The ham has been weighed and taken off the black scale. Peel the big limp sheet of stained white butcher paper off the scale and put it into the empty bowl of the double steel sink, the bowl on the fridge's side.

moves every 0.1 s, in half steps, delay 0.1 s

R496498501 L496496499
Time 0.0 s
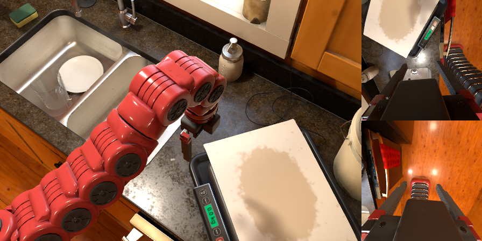C560 R467703201500600500441500419080e417638200 L503702354499600500441499419080e468639320

R496502499 L498500499
R496514499e504514499 L497512501e502514501
R496530499e504532499 L496530501e502532501
R496548501e502550501 L496546501e501550498
R496562501e502560501 L496560499e501562498
R496566501e502564501 L496566499e501566498
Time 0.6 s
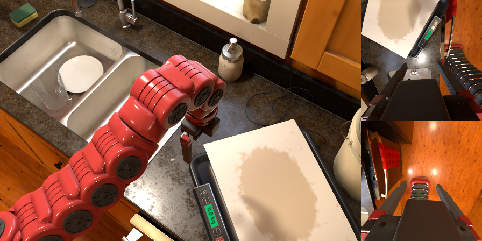C560 R467708201500600500441500419080e417642200 L503707354499600500441499419080e468644320

R496564499e503562499 L496564499e501564498
R496556499e503556499 L496556499e501558498
R496550499e503552499 L496548499e503552499
R496542501e502546501 L496542499e503546499
R496546501e504548501 L496544499e503548499
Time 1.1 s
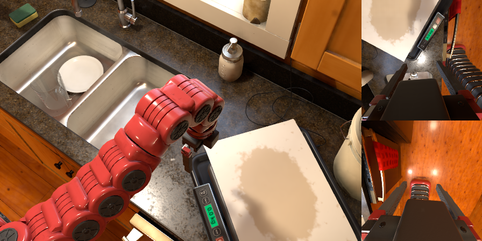C560 R467721201500600500441500419080e417654200 L503720354499600500441499419080e468656320

R496548501e504550501 L496546501e502550501
R496544501e504550501 L496542501e503552499
R496528499 L497528501
L498514499
hold
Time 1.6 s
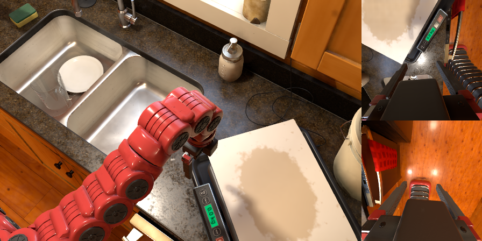C560 R467730201500600500441500419080e417664200 L503729354499600500441499419080e468666320

R496500501
hold
hold
hold
L505500498499496497500
L512504496499492496500e504512499
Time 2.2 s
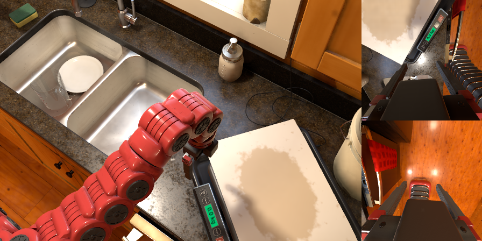C560 R467731201500600500441500419080e417665200 L503730354499600500441499419080e468667320

L524508494498486493500e508520501
L531510490499482491500e510528502
Re504494499 L540510489500478489500e510526502
L545514487498476487500e508528501
Re503494499 L550514486497474484500e508526501
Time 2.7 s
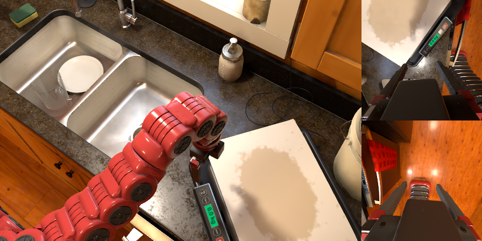C560 R467731202500600500441500419080e417666200 L509732352503600499449501414080e470670321

L552520485497472484500
L559520483498468482500e508520495
Re504498501 L561524484498466482500e511524493
L567524484497466480500
L567524486497464480500e512526491
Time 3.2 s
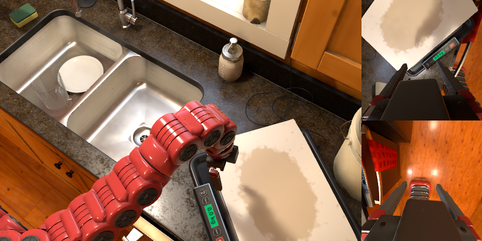C560 R466731202500600500441500419080e417666200 L520736350514599500469504405080e472675320

Re503498499 L564528487497464480500e510536491
L562532486497464480500e510546491
Re503492499 L562532488499466480500e512544491
L562536486499468480500
L560532486498468482500
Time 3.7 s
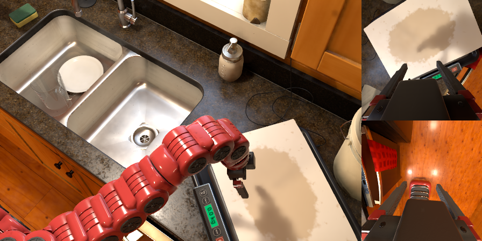C560 R467731201500600500441500419080e417666200 L535743347526596503494504400080e474682319

L557532489498470482500
L552526491498472482500
L548524492499474485500
L542524490498476487500
L533522491500480487500
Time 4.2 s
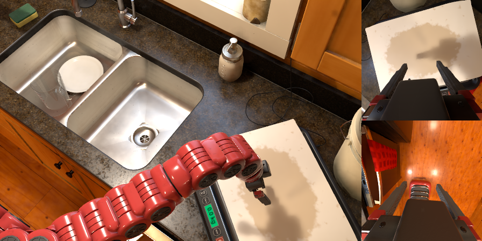C560 R467731201500600500441500419080e417665200 L547749345535593508515502401080e478685317

L531516492500484487500
L522512491499486491500
L515506493
hold
L501498498
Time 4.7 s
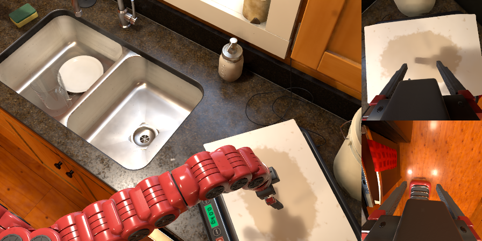C560 R467731201500600500441500419080e417665200 L553754343540591512528500404080e480688315

L498496499501500498500
L496496499
hold
hold
hold
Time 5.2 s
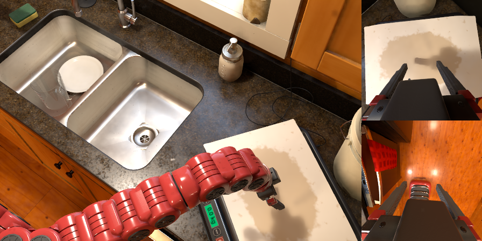C560 R467731201500600500441500419080e417665200 L554754343541590512528500404080e480688315

hold
hold
L494494500
hold
L494494500
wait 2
L496504499
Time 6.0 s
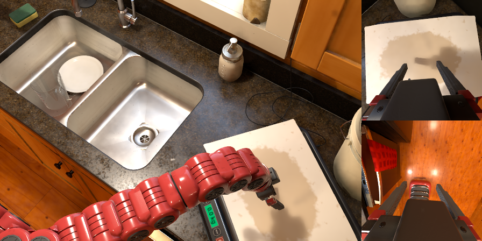C560 R467731201500600500441500419080e417665200 L553753343541590512528500404080e479688314

L498512499
L497520501
L497526503
L497530503
L497532501
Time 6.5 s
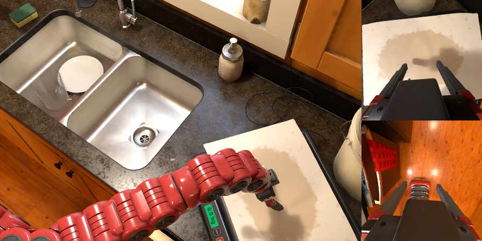C560 R467731201500600500441500419080e417665200 L553757343541591512528500404080e480690315

L498528499
L496526499
L494522498
L494518498
L497514497
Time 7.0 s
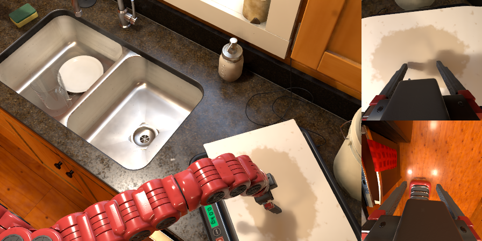C560 R467731201500600500441500419080e417665200 L553763343541591512528500404080e480693315

L496510499
L496506499
L496504501
L495506502
hold
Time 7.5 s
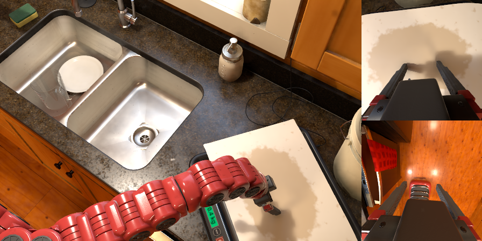C560 R466731201500600500441500419080e417665200 L553765343541590512528500404080e480694315

hold
hold
L496506501499500502490
L496506501499500502490
hold
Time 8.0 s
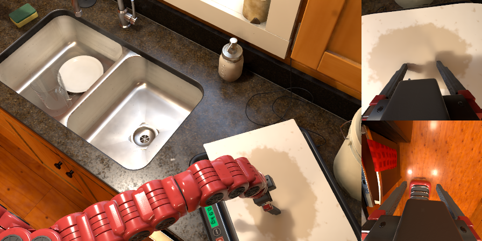C560 R466731201500600500441500419080e417665200 L553765343542590512528500404075e480694315

L496506501499498502504
L496506501499498502495
L496506501499500502490
L496506501500500500490
hold
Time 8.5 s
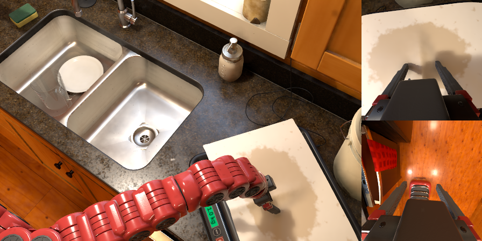C560 R466731201500600500441500419080e417665200 L553765343541590512528500404070e480694315

L495506502500498500503
hold
L497506501499500502490
L496506501499500502490
L496506501499500502490
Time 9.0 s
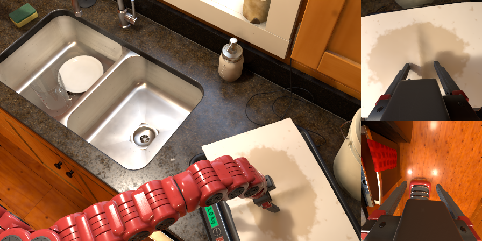C560 R466731201500600500441500419080e417665200 L553765343542590512528500404067e480694315

hold
L496506501499500502495
hold
L496506501501500503492
hold
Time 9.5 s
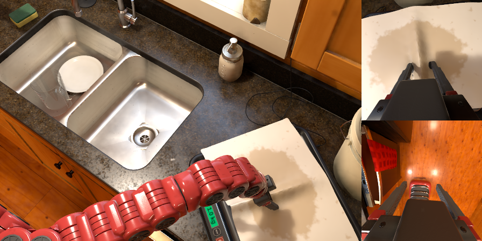C560 R466731201500600500441500419080e417665200 L553765343542590512528499404052e480694315

L496506501499500502503
hold
L493506502499498502494
L493506502499500502490
hold
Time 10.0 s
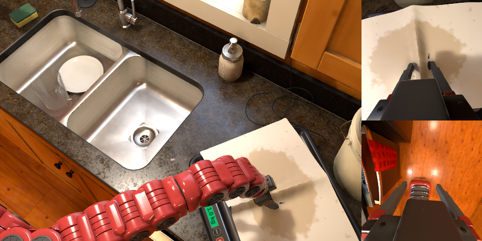C560 R466731201500600500441500419080e417665200 L554765343542590512528500404043e480694315

L496506501501500503503
L493506502501500503495
L493506502
hold
hold
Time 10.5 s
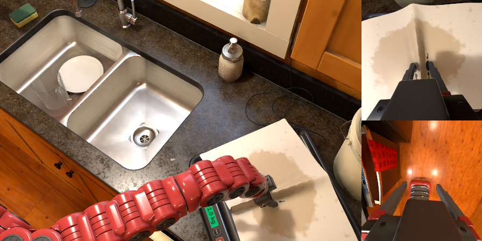C560 R466731201500600500441500419080e417665200 L554765343542590512528500404032e480694315

L494506500499500502492
hold
L493506502499500502503
L493506502
L494506500499500502491
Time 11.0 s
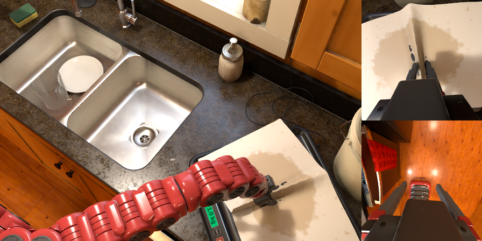C560 R466731201500600500441500419080e417665200 L554765343542590512528500404024e480694315

L494506500501500503490
L494506500501500503490
L494506500501500503503
L494506500499500502495
L494506500499500502490
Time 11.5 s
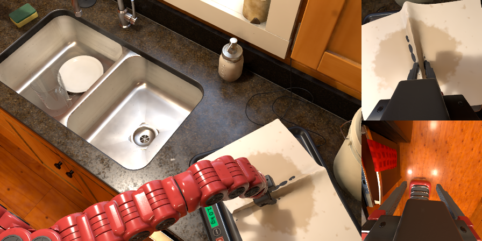C560 R466731201500600500441500419080e417665200 L553765343542590512528500404020e480694315

L496506501499500502490
L496506501
L496506501499500502503
hold
L496506501499500502493
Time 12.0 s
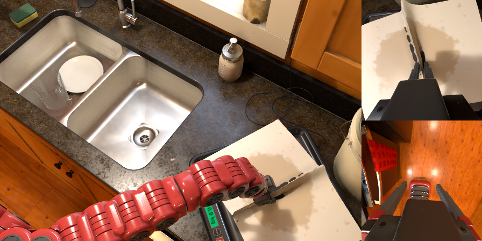C560 R466731201500600500441500419080e417665200 L553765343542590512528500404013e480694315

L496506501499500502493
hold
L496506501499500502504
L495506502501500503495
hold
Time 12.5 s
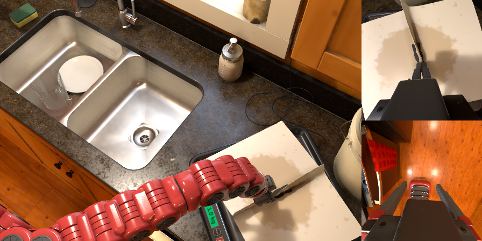C560 R466731201500600500441500419080e417665200 L553765343541590512528499404004e480694316

L496506501
L496506499500500500500
hold
hold
hold
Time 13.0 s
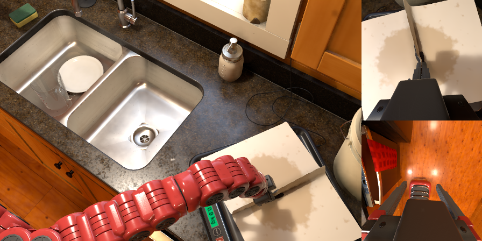C560 R466730201500600500441500419080e417665200 L553765343542590512528500404002e480694315

hold
L496506501
hold
hold
hold
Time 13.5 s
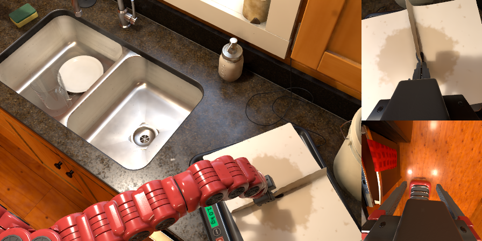C560 R466731201500600500441500419080e417665200 L553765343542590512528500404002e480694315

hold
hold
hold
hold
hold
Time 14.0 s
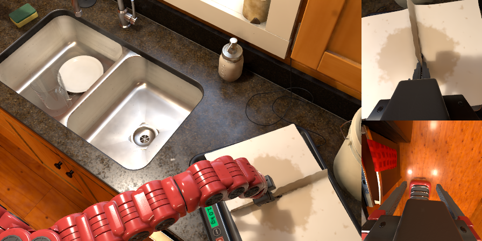C560 R466730201500600500441500419080e417665200 L553765343542590512528500404002e480694315

hold
hold
hold
hold
hold
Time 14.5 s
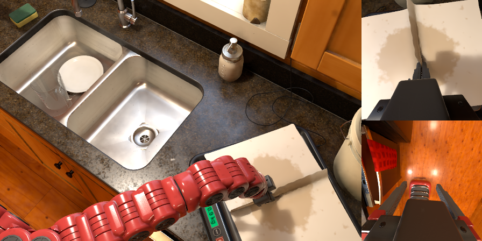C560 R466730201500600500441500419080e417665200 L553765343542590512528500404002e480694315

hold
hold
hold
hold
hold
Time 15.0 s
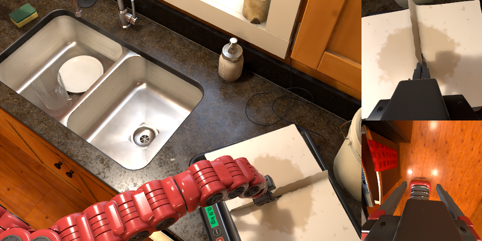C560 R466730201500600500441500419080e417665200 L553765343542590512528500404002e480694315

hold
hold
hold
hold
hold
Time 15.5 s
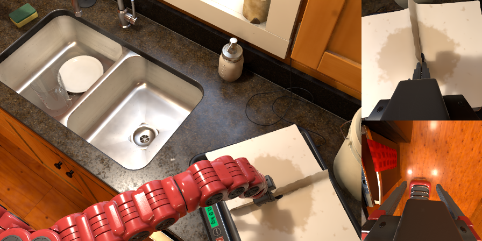C560 R466731201500600500441500419080e417665200 L553765343542590512528500404002e480694315

hold
hold
hold
hold
hold
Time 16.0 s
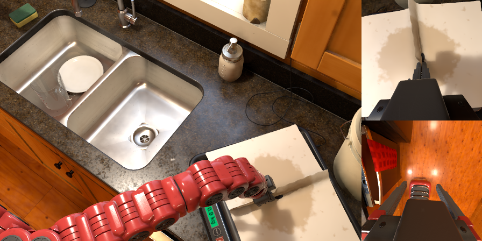C560 R466730201500600500441500419080e417665200 L553765343542590512528500404002e480694315

hold
hold
hold
hold
hold
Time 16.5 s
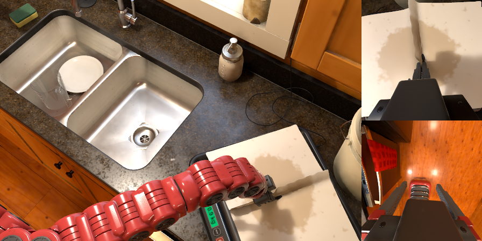C560 R466731201500600500441500419080e417665200 L553765343542590512528500404002e480694315

hold
hold
hold
hold
hold
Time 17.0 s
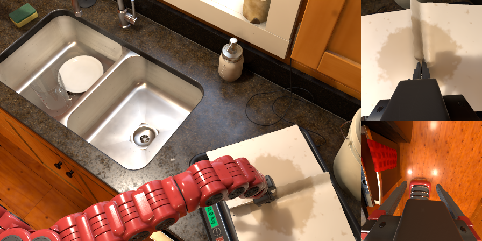C560 R466731201500600500441500419080e417665200 L553765343542590512528500404002e480694315

hold
hold
hold
hold
hold
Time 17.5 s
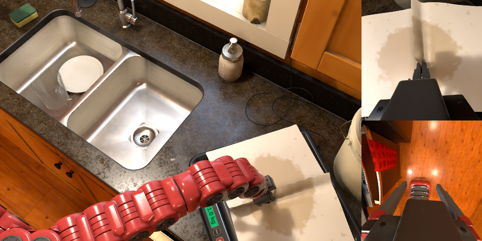C560 R466731201500600500441500419080e417665200 L553765343542590512528500404002e480694315

hold
hold
L495500502
L495492502
L495482502
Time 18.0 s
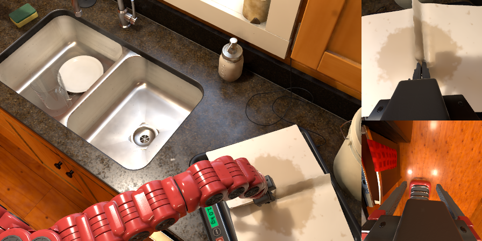C560 R466731201500600500441500419080e417665200 L553765343542590512528500404002e480694315

L493474502
L496464501
L498458499
L498454499
L498452499
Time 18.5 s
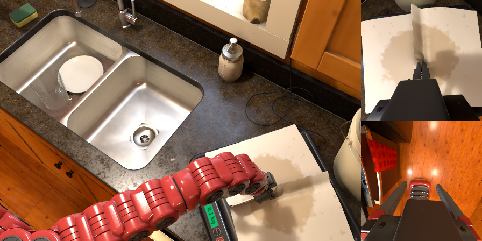C560 R467731201500600500441500419080e417665200 L553761343541590512528500404002e479692315

L498450499
L498446499
L496444501
L495442502
L492438504
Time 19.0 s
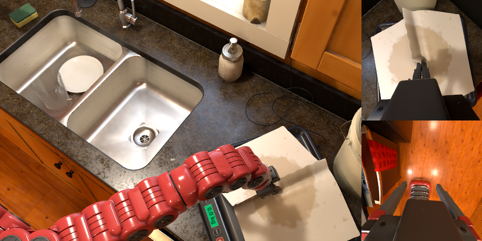C560 R467731201500600500441500419080e417665200 L553751343541590512528500404002e479687315

L490436505499498502500e504482506
L487436502e506490506
Re504502499 L485436499499498504500
L485436499e506474506
Re502486501 L483438500499498504500
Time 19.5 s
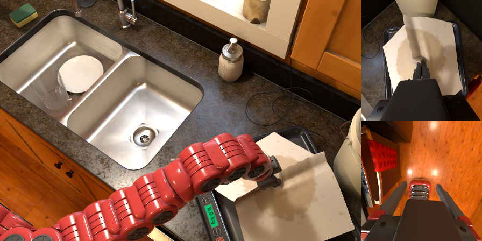C560 R467731201500600500441500419080e417667200 L552738344541591512529500404002e479684315

L482444504499498504500e505468508
Re502486501 L485442505
L483446507499500504500
L485444507
L483454505499498504500
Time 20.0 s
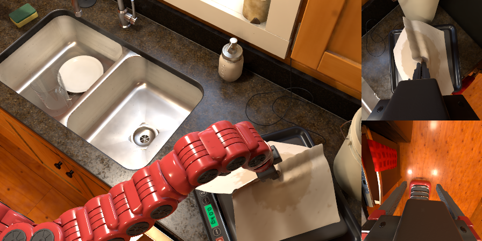C560 R467730201500600500441500419080e417667200 L549726345538592512530500404002e479676316

L485460501
L487466500
L487468500
L489472502499500502500
L489474500
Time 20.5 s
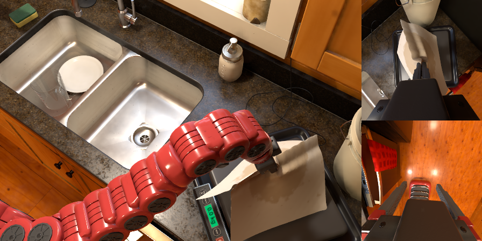C560 R467731201500600500441500419080e417667200 L547719345537592511530500405001e479670317

hold
hold
L496494499
hold
hold
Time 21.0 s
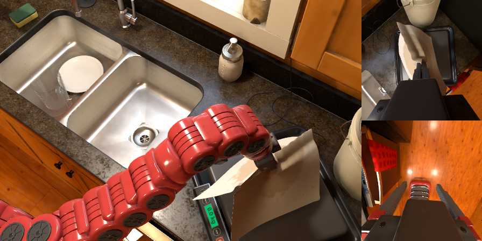C560 R467731201500600500441500419080e417667200 L546716345536593511530500405001e479668317

hold
hold
hold
hold
hold
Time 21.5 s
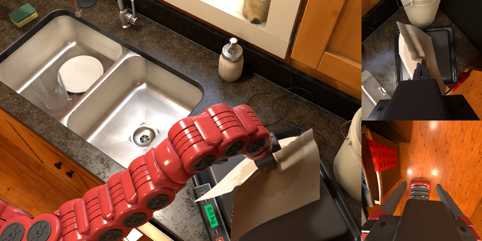C560 R467731201500600500441500419080e417667200 L546716346536593511530500405001e479667317

hold
hold
hold
hold
hold
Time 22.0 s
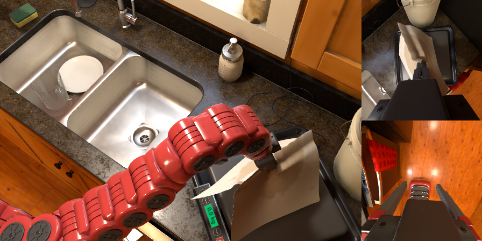C560 R467731201500600500441500419080e417667200 L546716346536593511530500405001e479668317

hold
hold
hold
hold
hold
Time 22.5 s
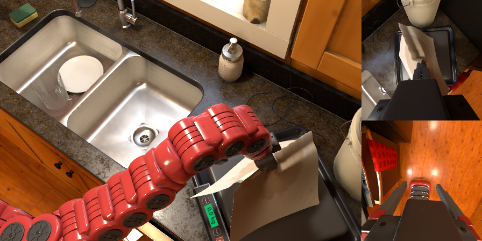C560 R467731201500600500441500419080e417667200 L546716346536593511530500405001e479668317

hold
hold
hold
hold
hold
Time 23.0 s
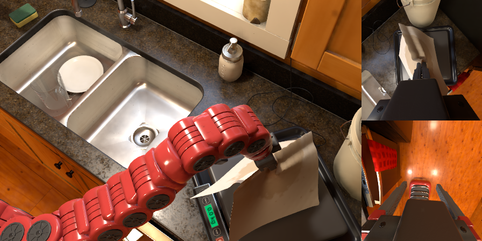C560 R467731201500600500441500419080e417667200 L546716346536593511530500405001e479668317

hold
hold
hold
hold
hold
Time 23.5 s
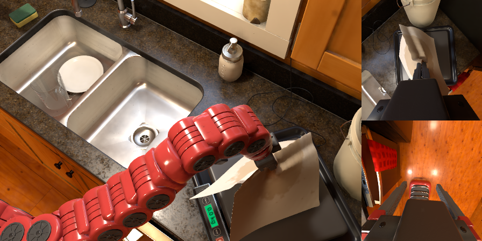C560 R467731201500600500441500419080e417667200 L546716345536593511530500405001e479668317

hold
hold
hold
hold
hold
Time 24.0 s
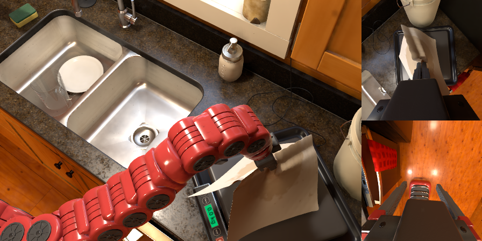C560 R467731201500600500441500419080e417667200 L546716345536593511530500405001e479668317

hold
hold
hold
hold
hold
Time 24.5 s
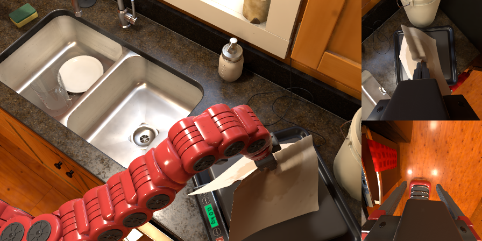C560 R467731201500600500441500419080e417667200 L546716346536593511530500405001e479668317

hold
hold
hold
hold
hold
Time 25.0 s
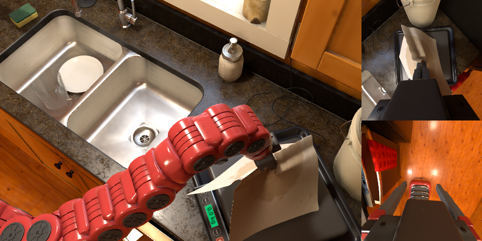C560 R467731201500600500441500419080e417667200 L546716346536593511530500405001e479667317

hold
hold
hold
hold
hold
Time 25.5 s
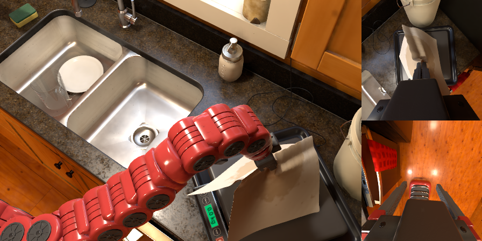C560 R467731201500600500441500419080e417667200 L546716346536593511530500405001e479667317

hold
hold
hold
hold
hold
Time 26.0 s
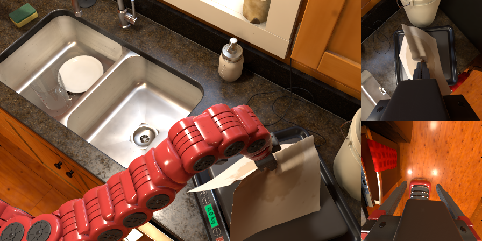C560 R467731201500600500441500419080e417667200 L546716345536593511530500405001e479667317

hold
hold
R496490499e504496499 L496488501e503490499
R496474499e504480499 L496472501e503474499
R496454501e504460499 L496452499e503456497
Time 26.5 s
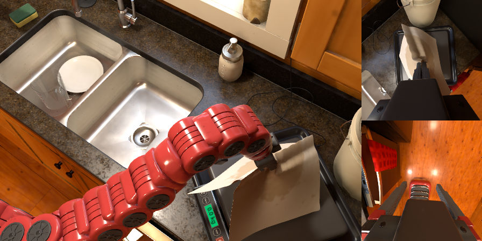C560 R467730201500600500441500419080e417666200 L546715346536593511530500405001e479667317

R496442501e504444501 L496440499e503444497
R496438501e504440501 L496438499e503440497
R496448499e504446501 L496448501e503448499
R498464499 L496466499
hold
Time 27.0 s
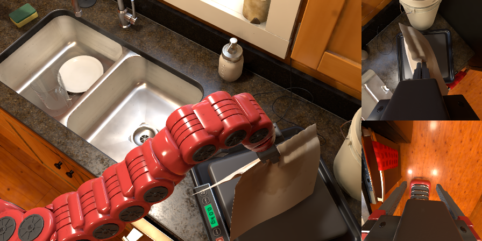C560 R467720201500600500441500419080e417657200 L546705346536593511530500405001e479657317

hold
hold
L496494501
hold
hold
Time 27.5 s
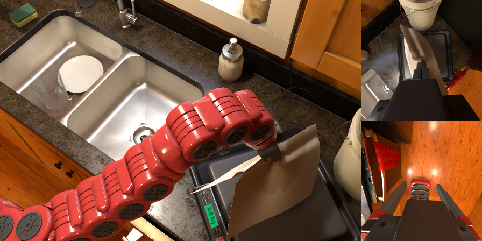C560 R467718201500600500441500419080e418655200 L546703345536593511530500405001e479655317

hold
L496496501
R496498501 L489498507500498500500
L482498515499498502500
L474498525499498504500
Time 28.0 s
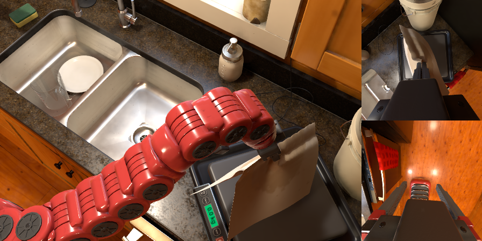C560 R467718201500600500441500419080e418655200 L546703346536593511531500405001e479655317

L470498532498498506500
L465500538498496506500
L462502541498496506500
L458504546498496506500
L456504550498496506500
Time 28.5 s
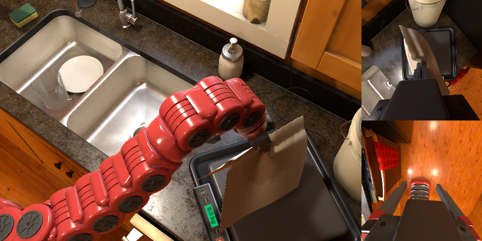C560 R467718202500600500441500419080e418655200 L540704352533594511532500405001e477655321

L451504555497496508500
L447506559497494508500
L442506566497494509500
L439506569497494509500
L436504571497494508500
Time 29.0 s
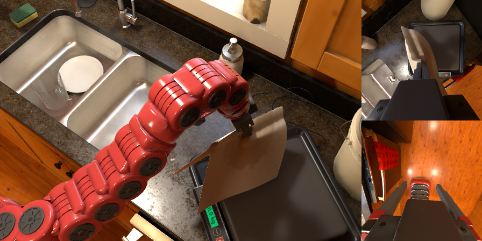C560 R467718202500600500441500419080e418655200 L531706364528596510536500407001e475656329

L434506570497494508500
L433510569497494508500
R496498499 L432516571497494508500
L429518572497494508500
L426518575497494508500
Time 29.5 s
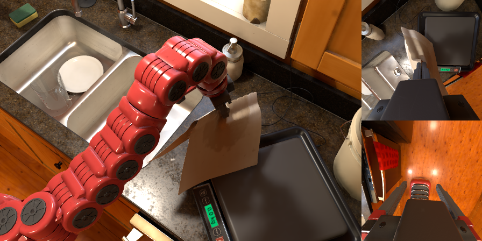C560 R467718201500600500441500419080e418655200 L518708379522597509539500408001e470656339

L422518576497494508500
L418520575497494508500
L417518572497494508500
L415518569497492508500
L414516567497492508500
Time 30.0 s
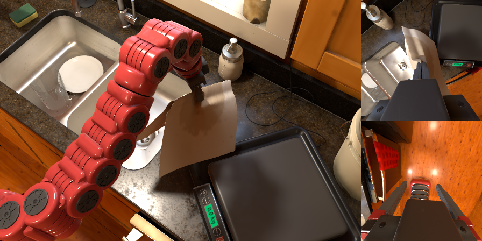C560 R467718201500600500441500419080e418655200 L503713394516598508543500410001e464658350

L414516562498494506500
L416516561498494506500
L420518558
L420518558499496504500
L418518558499496502500
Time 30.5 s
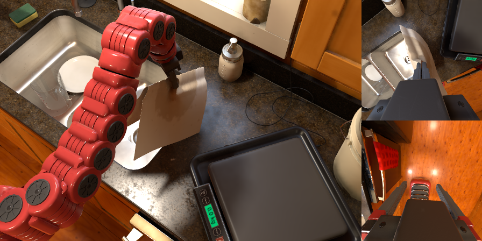C560 R467718201500600500441500419080e418655200 L486717408512599507547500412001e457660360

L419516554499496502500
L420514550499496502500
L425512548499496504500
L430512547
L437510545499496502500
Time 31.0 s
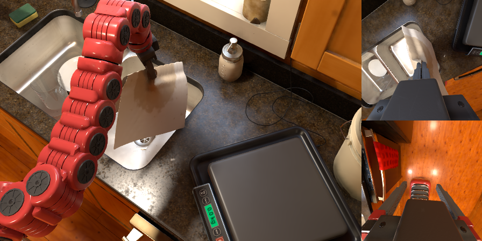C560 R467718201500600500441500419080e418655200 L470720419510599506550500413001e449662369

L440510542499496502500
L445508540
L449508535499498502500e472516537
L454506532500498500500
L458504527500498500500
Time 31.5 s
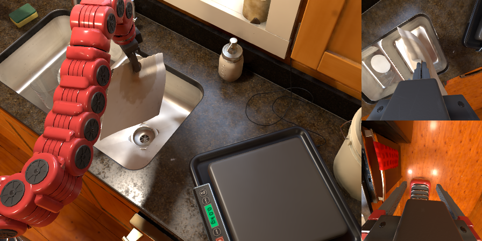C560 R467718201500600500441500419080e418655200 L458723428508600505552500414001e442662377

L462502523500498500500
L465502519
L476500513
hold
hold
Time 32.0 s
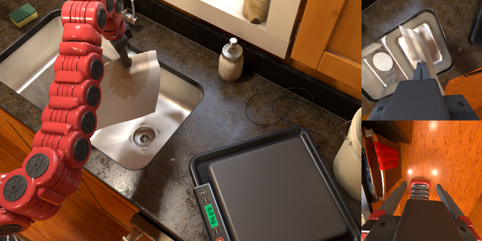C560 R467718201500600500441500419080e418656200 L452724432508600505552500415001e438664381

hold
hold
hold
hold
hold
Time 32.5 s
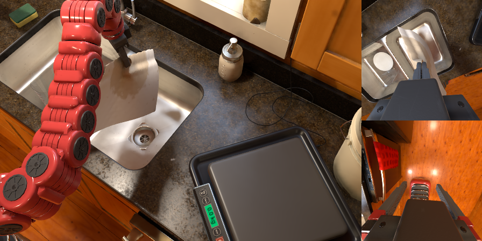C560 R467718201500600500441500419080e418656200 L451724433508600505553500415001e438664382

hold
hold
hold
hold
hold
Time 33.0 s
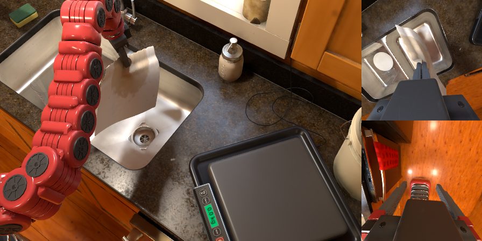C560 R467718201500600500441500419080e418656200 L451724433508600505553500415001e438664382

hold
hold
hold
hold
hold
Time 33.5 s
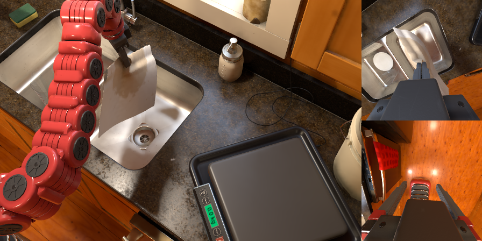C560 R467718201500600500441500419080e418656200 L451724433508600505553500415001e438664382

hold
hold
hold
hold
hold
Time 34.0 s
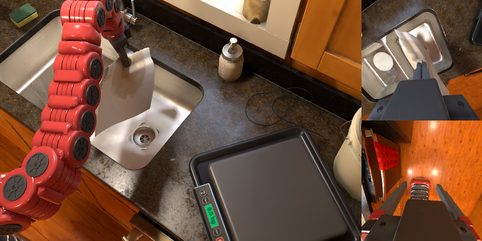C560 R467718201500600500441500419080e418656200 L451724433508600505553500415001e438664382

hold
hold
hold
hold
hold
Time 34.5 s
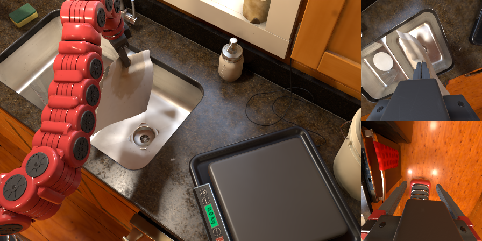C560 R467718201500600500441500419080e418656200 L451724433508600505553500415001e438664382

hold
hold
hold
hold
hold
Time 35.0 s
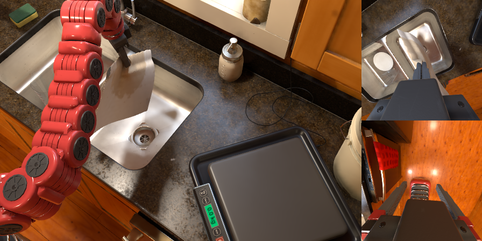C560 R467718201500600500441500419080e418656200 L451725433508600505553500415001e438664382

hold
hold
hold
hold
hold
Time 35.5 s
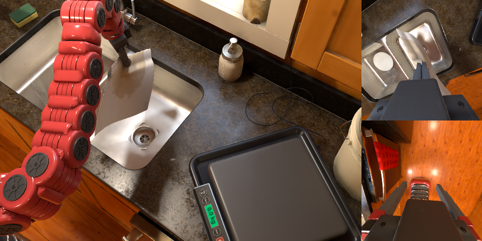C560 R467718201500600500441500419080e418656200 L451724433508600505552500415001e438664382

hold
hold
hold
hold
hold
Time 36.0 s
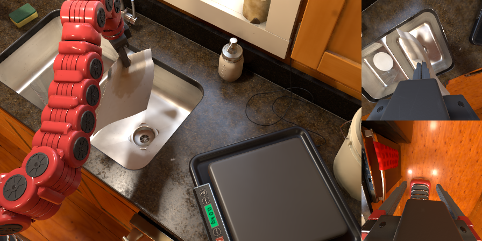C560 R467718201500600500441500419080e418656200 L451724433508600505552500415001e438664382

hold
hold
hold
hold
hold
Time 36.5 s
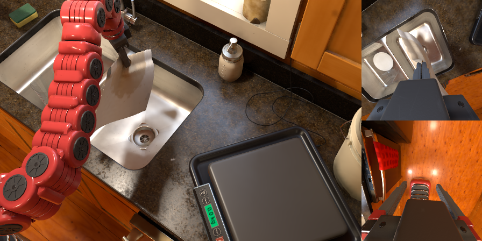C560 R467718201500600500441500419080e418656200 L451725433508600505552500415001e438664382

hold
hold
hold
hold
hold
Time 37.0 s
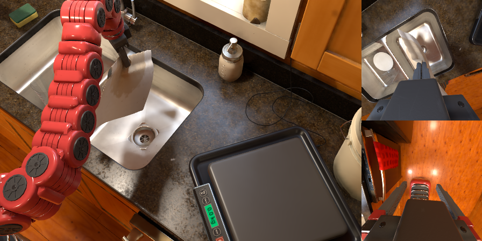C560 R467718201500600500441500419080e418656200 L451725433508600505552500415001e438664382

hold
hold
hold
hold
hold
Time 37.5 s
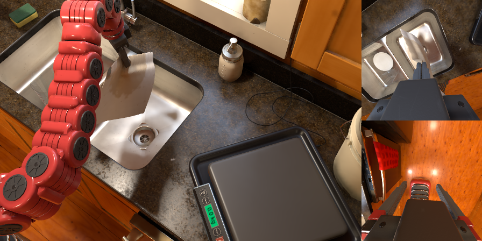C560 R467718201500600500441500419080e418656200 L451725433508600505553500415001e438664382

hold
hold
hold
hold
hold
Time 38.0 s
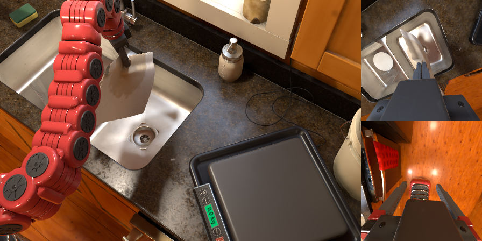C560 R467718201500600500441500419080e418656200 L451725433508600505552500415001e438664382

hold
hold
hold
hold
hold
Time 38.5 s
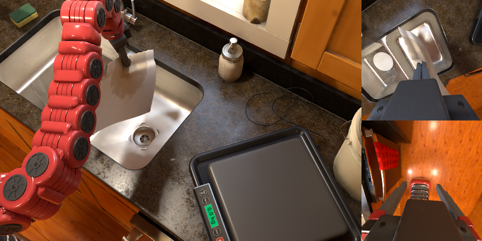C560 R467718201500600500441500419080e418656200 L451725433508600505553500415001e438664382

hold
hold
hold
hold
hold
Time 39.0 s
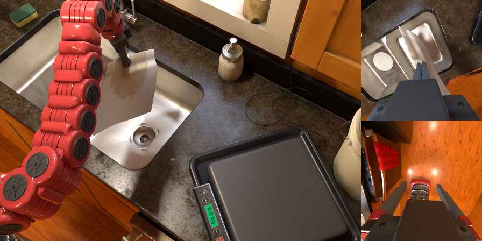C560 R467718201500600500441500419080e418656200 L451724433508600505553500415001e438664382

hold
hold
L497506501
L499514504501500498500
L502526507502500494500
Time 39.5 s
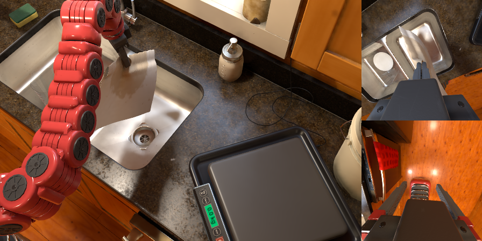C560 R467718201500600500441500419080e418656200 L451725433508600505553500415001e438664382

L507532509503500492500e496528499
L507540509505500493500e494542498
L507546509505502493500
L509550512505502491500
L509554512506500489500
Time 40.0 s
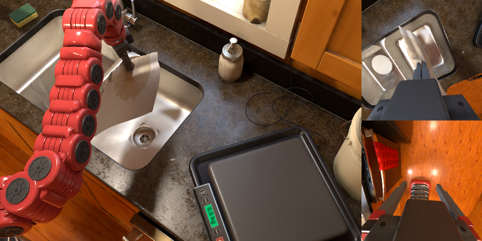C560 R467718201500600500441500419080e418657200 L453732435512599507552500415001e437669382

L506554513506500489500
L502548513508500490500e467592503
L503548510507500492500e449622511
L501564504506502494500e440638513
L506588496504506495500e439638510
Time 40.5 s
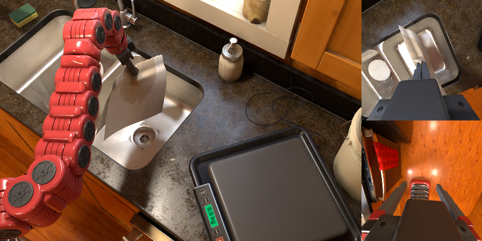C560 R467718201500600500441500419080e418656200 L454741438518598511554499416001e434678382

L508600490502508494500e442622507
L507590492502504494500e446598504
L502584494503502492500e447588506
L497584497e444586508
L494588498502500494500e445588510
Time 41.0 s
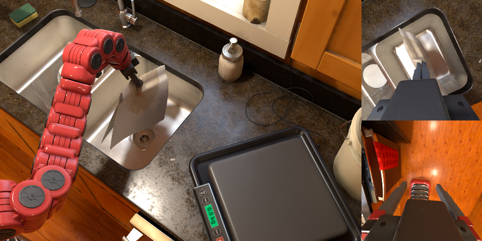C560 R467718201500600500441500419080e418656200 L456759438521597513551500414001e422701384

L494586498502500494500
L495588496502500494500
L499584497502500494500
L494582498504500495500
L493580502
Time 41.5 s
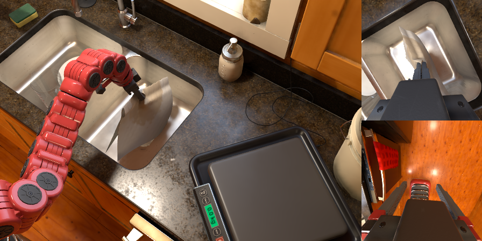C560 R467718201500600500441500419080e418656200 L456777437524596514551500414001e415717385

L492578504504500495500
L491576501
L489572500
L491566497503500499500
L494558498503500497500
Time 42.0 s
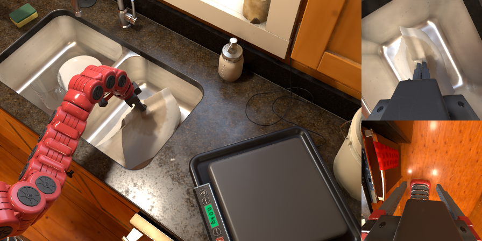C560 R467718202500600500441500419080e418656200 L455794437526595515551499414001e413726383

L494552500
L494546500
L496542501503500499500
L496536499503500499500
L496528499
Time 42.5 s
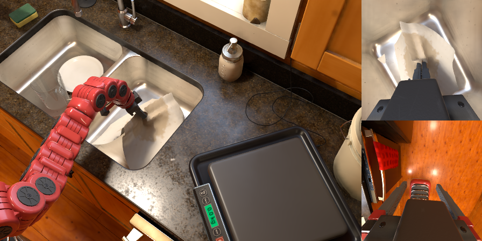C560 R467718201500600500441500419080e418656200 L454806437528595516551499414001e414732381

L497518501
hold
L498502499
hold
hold
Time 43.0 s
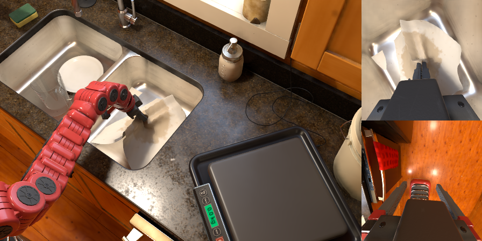C560 R467718201500600500441500419080e418656200 L454810437528594517551500414001e414734381

hold
hold
hold
hold
hold
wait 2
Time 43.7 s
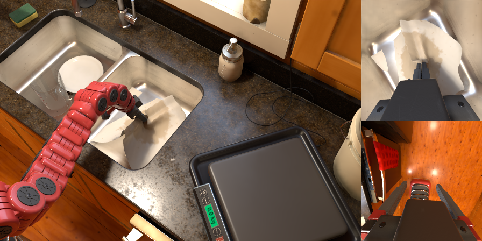C560 R467718201500600500441500419080e418656200 L454810437528595517551500414001e414735381

hold
hold
hold
hold
hold
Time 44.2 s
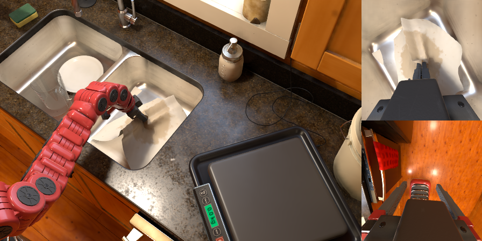C560 R467718201500600500441500419080e418656200 L454810437528595517551500414001e414735381

hold
hold
hold
hold
hold
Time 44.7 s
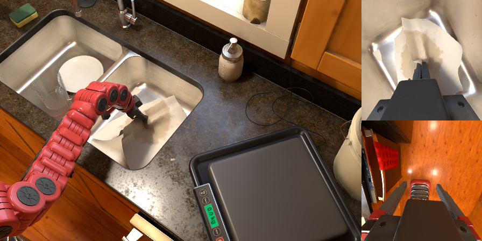C560 R467718201500600500441500419080e418656200 L454810437528595517551500414001e414735381

hold
hold
hold
hold
hold
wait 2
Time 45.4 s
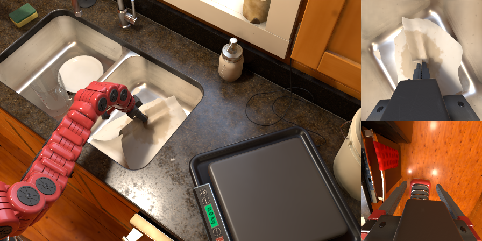C560 R467718201500600500441500419080e418656200 L454810437528595517551500414001e414735381

hold
hold
hold
hold
hold
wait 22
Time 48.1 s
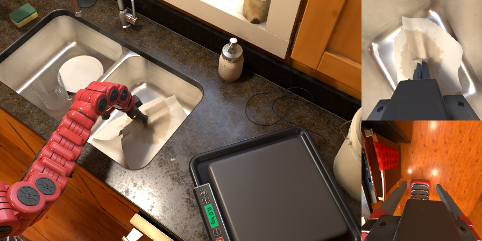C560 R467718201500600500441500419080e418656200 L454810437528595517551500414001e414735381

hold
hold
hold
hold
hold
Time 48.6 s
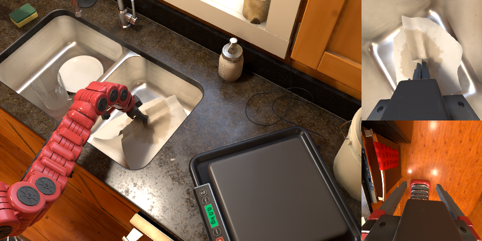C560 R467718201500600500441500419080e418656200 L454810437528595517551500414001e414735381

hold
hold
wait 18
L498496499500500500540
L498496499500500500540
L498496499500500500540
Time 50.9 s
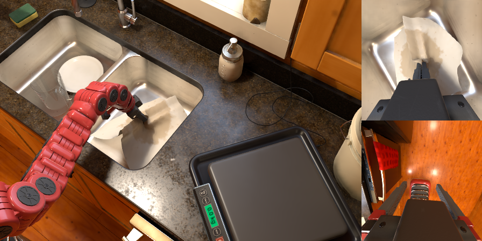C560 R467718201500600500441500419080e418656200 L454810437528595517551500414001e414735381

L498498499500500500540
L498498499500500500540
L498498499501500498540
L497498501501500498538
hold
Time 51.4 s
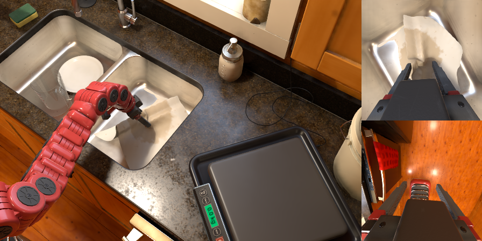C560 R467718201500600500441500419080e418656200 L454810437528594517551500414064e414735381

L498496499
hold
hold
L498486499
L500472500499500502500
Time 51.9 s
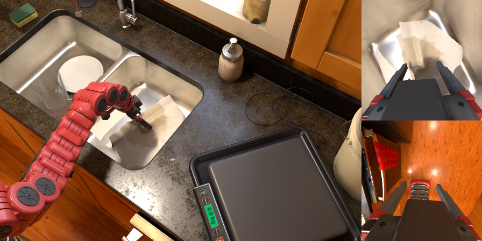C560 R467718201500600500441500419080e418656200 L454810437528594517551500414080e414735381

L498456499
L497444501499500502500
L496432501497500503500
L496426499
L498414499497500503500
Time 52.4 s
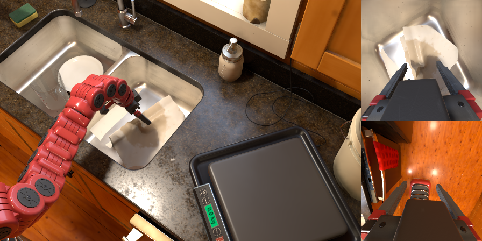C560 R467718201500600500441500419080e418656200 L454800436527595516551500414080e412731381

L500406500497500503500
L501398496496500505500
L499394496e507444517
L499394496496500505500
L499394497494500506500
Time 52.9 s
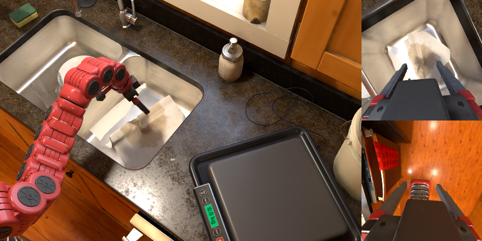C560 R467718201500600500441500419080e418656200 L455780436524596515551501414080e412721383

L499394497494500506500
L501392496494500506500
L499398496495500507500
L503400497495500507500
L503408499495500507500e554422503
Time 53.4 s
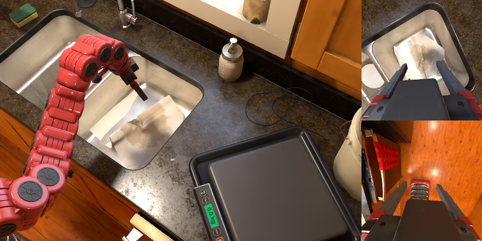C560 R467718201500600500441500419080e418656200 L455759436520597513551501414080e417707386

L502410501496500505500e567412492
L501422496494500504500e567412484
L501430492496500505500e564418483
L500442489496500505500e550432486
L498452493e538446488
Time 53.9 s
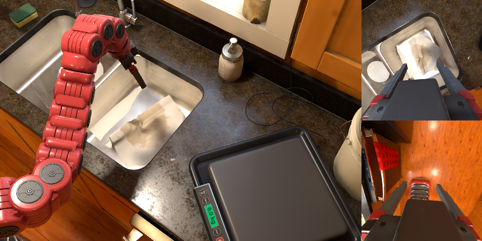C560 R467718201500600500441500419080e418656200 L456743435517598510552500414080e428690385

L496470494499500504500
hold
hold
hold
hold
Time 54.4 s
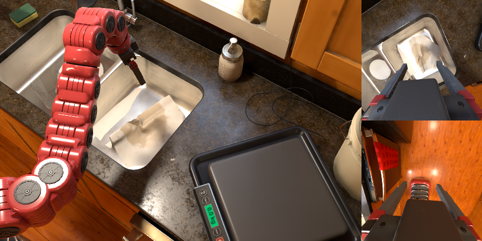C560 R467718201500600500441500419080e418656200 L456738435515598509551500414080e433683383

hold
hold
hold
hold
hold
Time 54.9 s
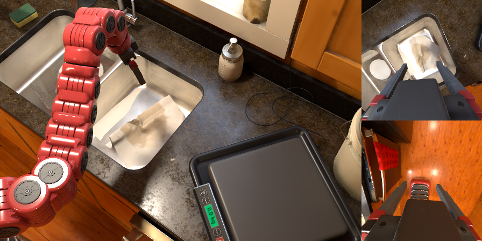C560 R467718201500600500441500419080e418656200 L456738435515598509552500414080e433683383

L496498499
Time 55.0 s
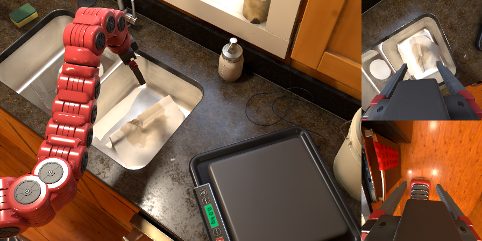C560 R467718201500600500441500419080e418656200 L456738435515598509552500414080e433683383

done
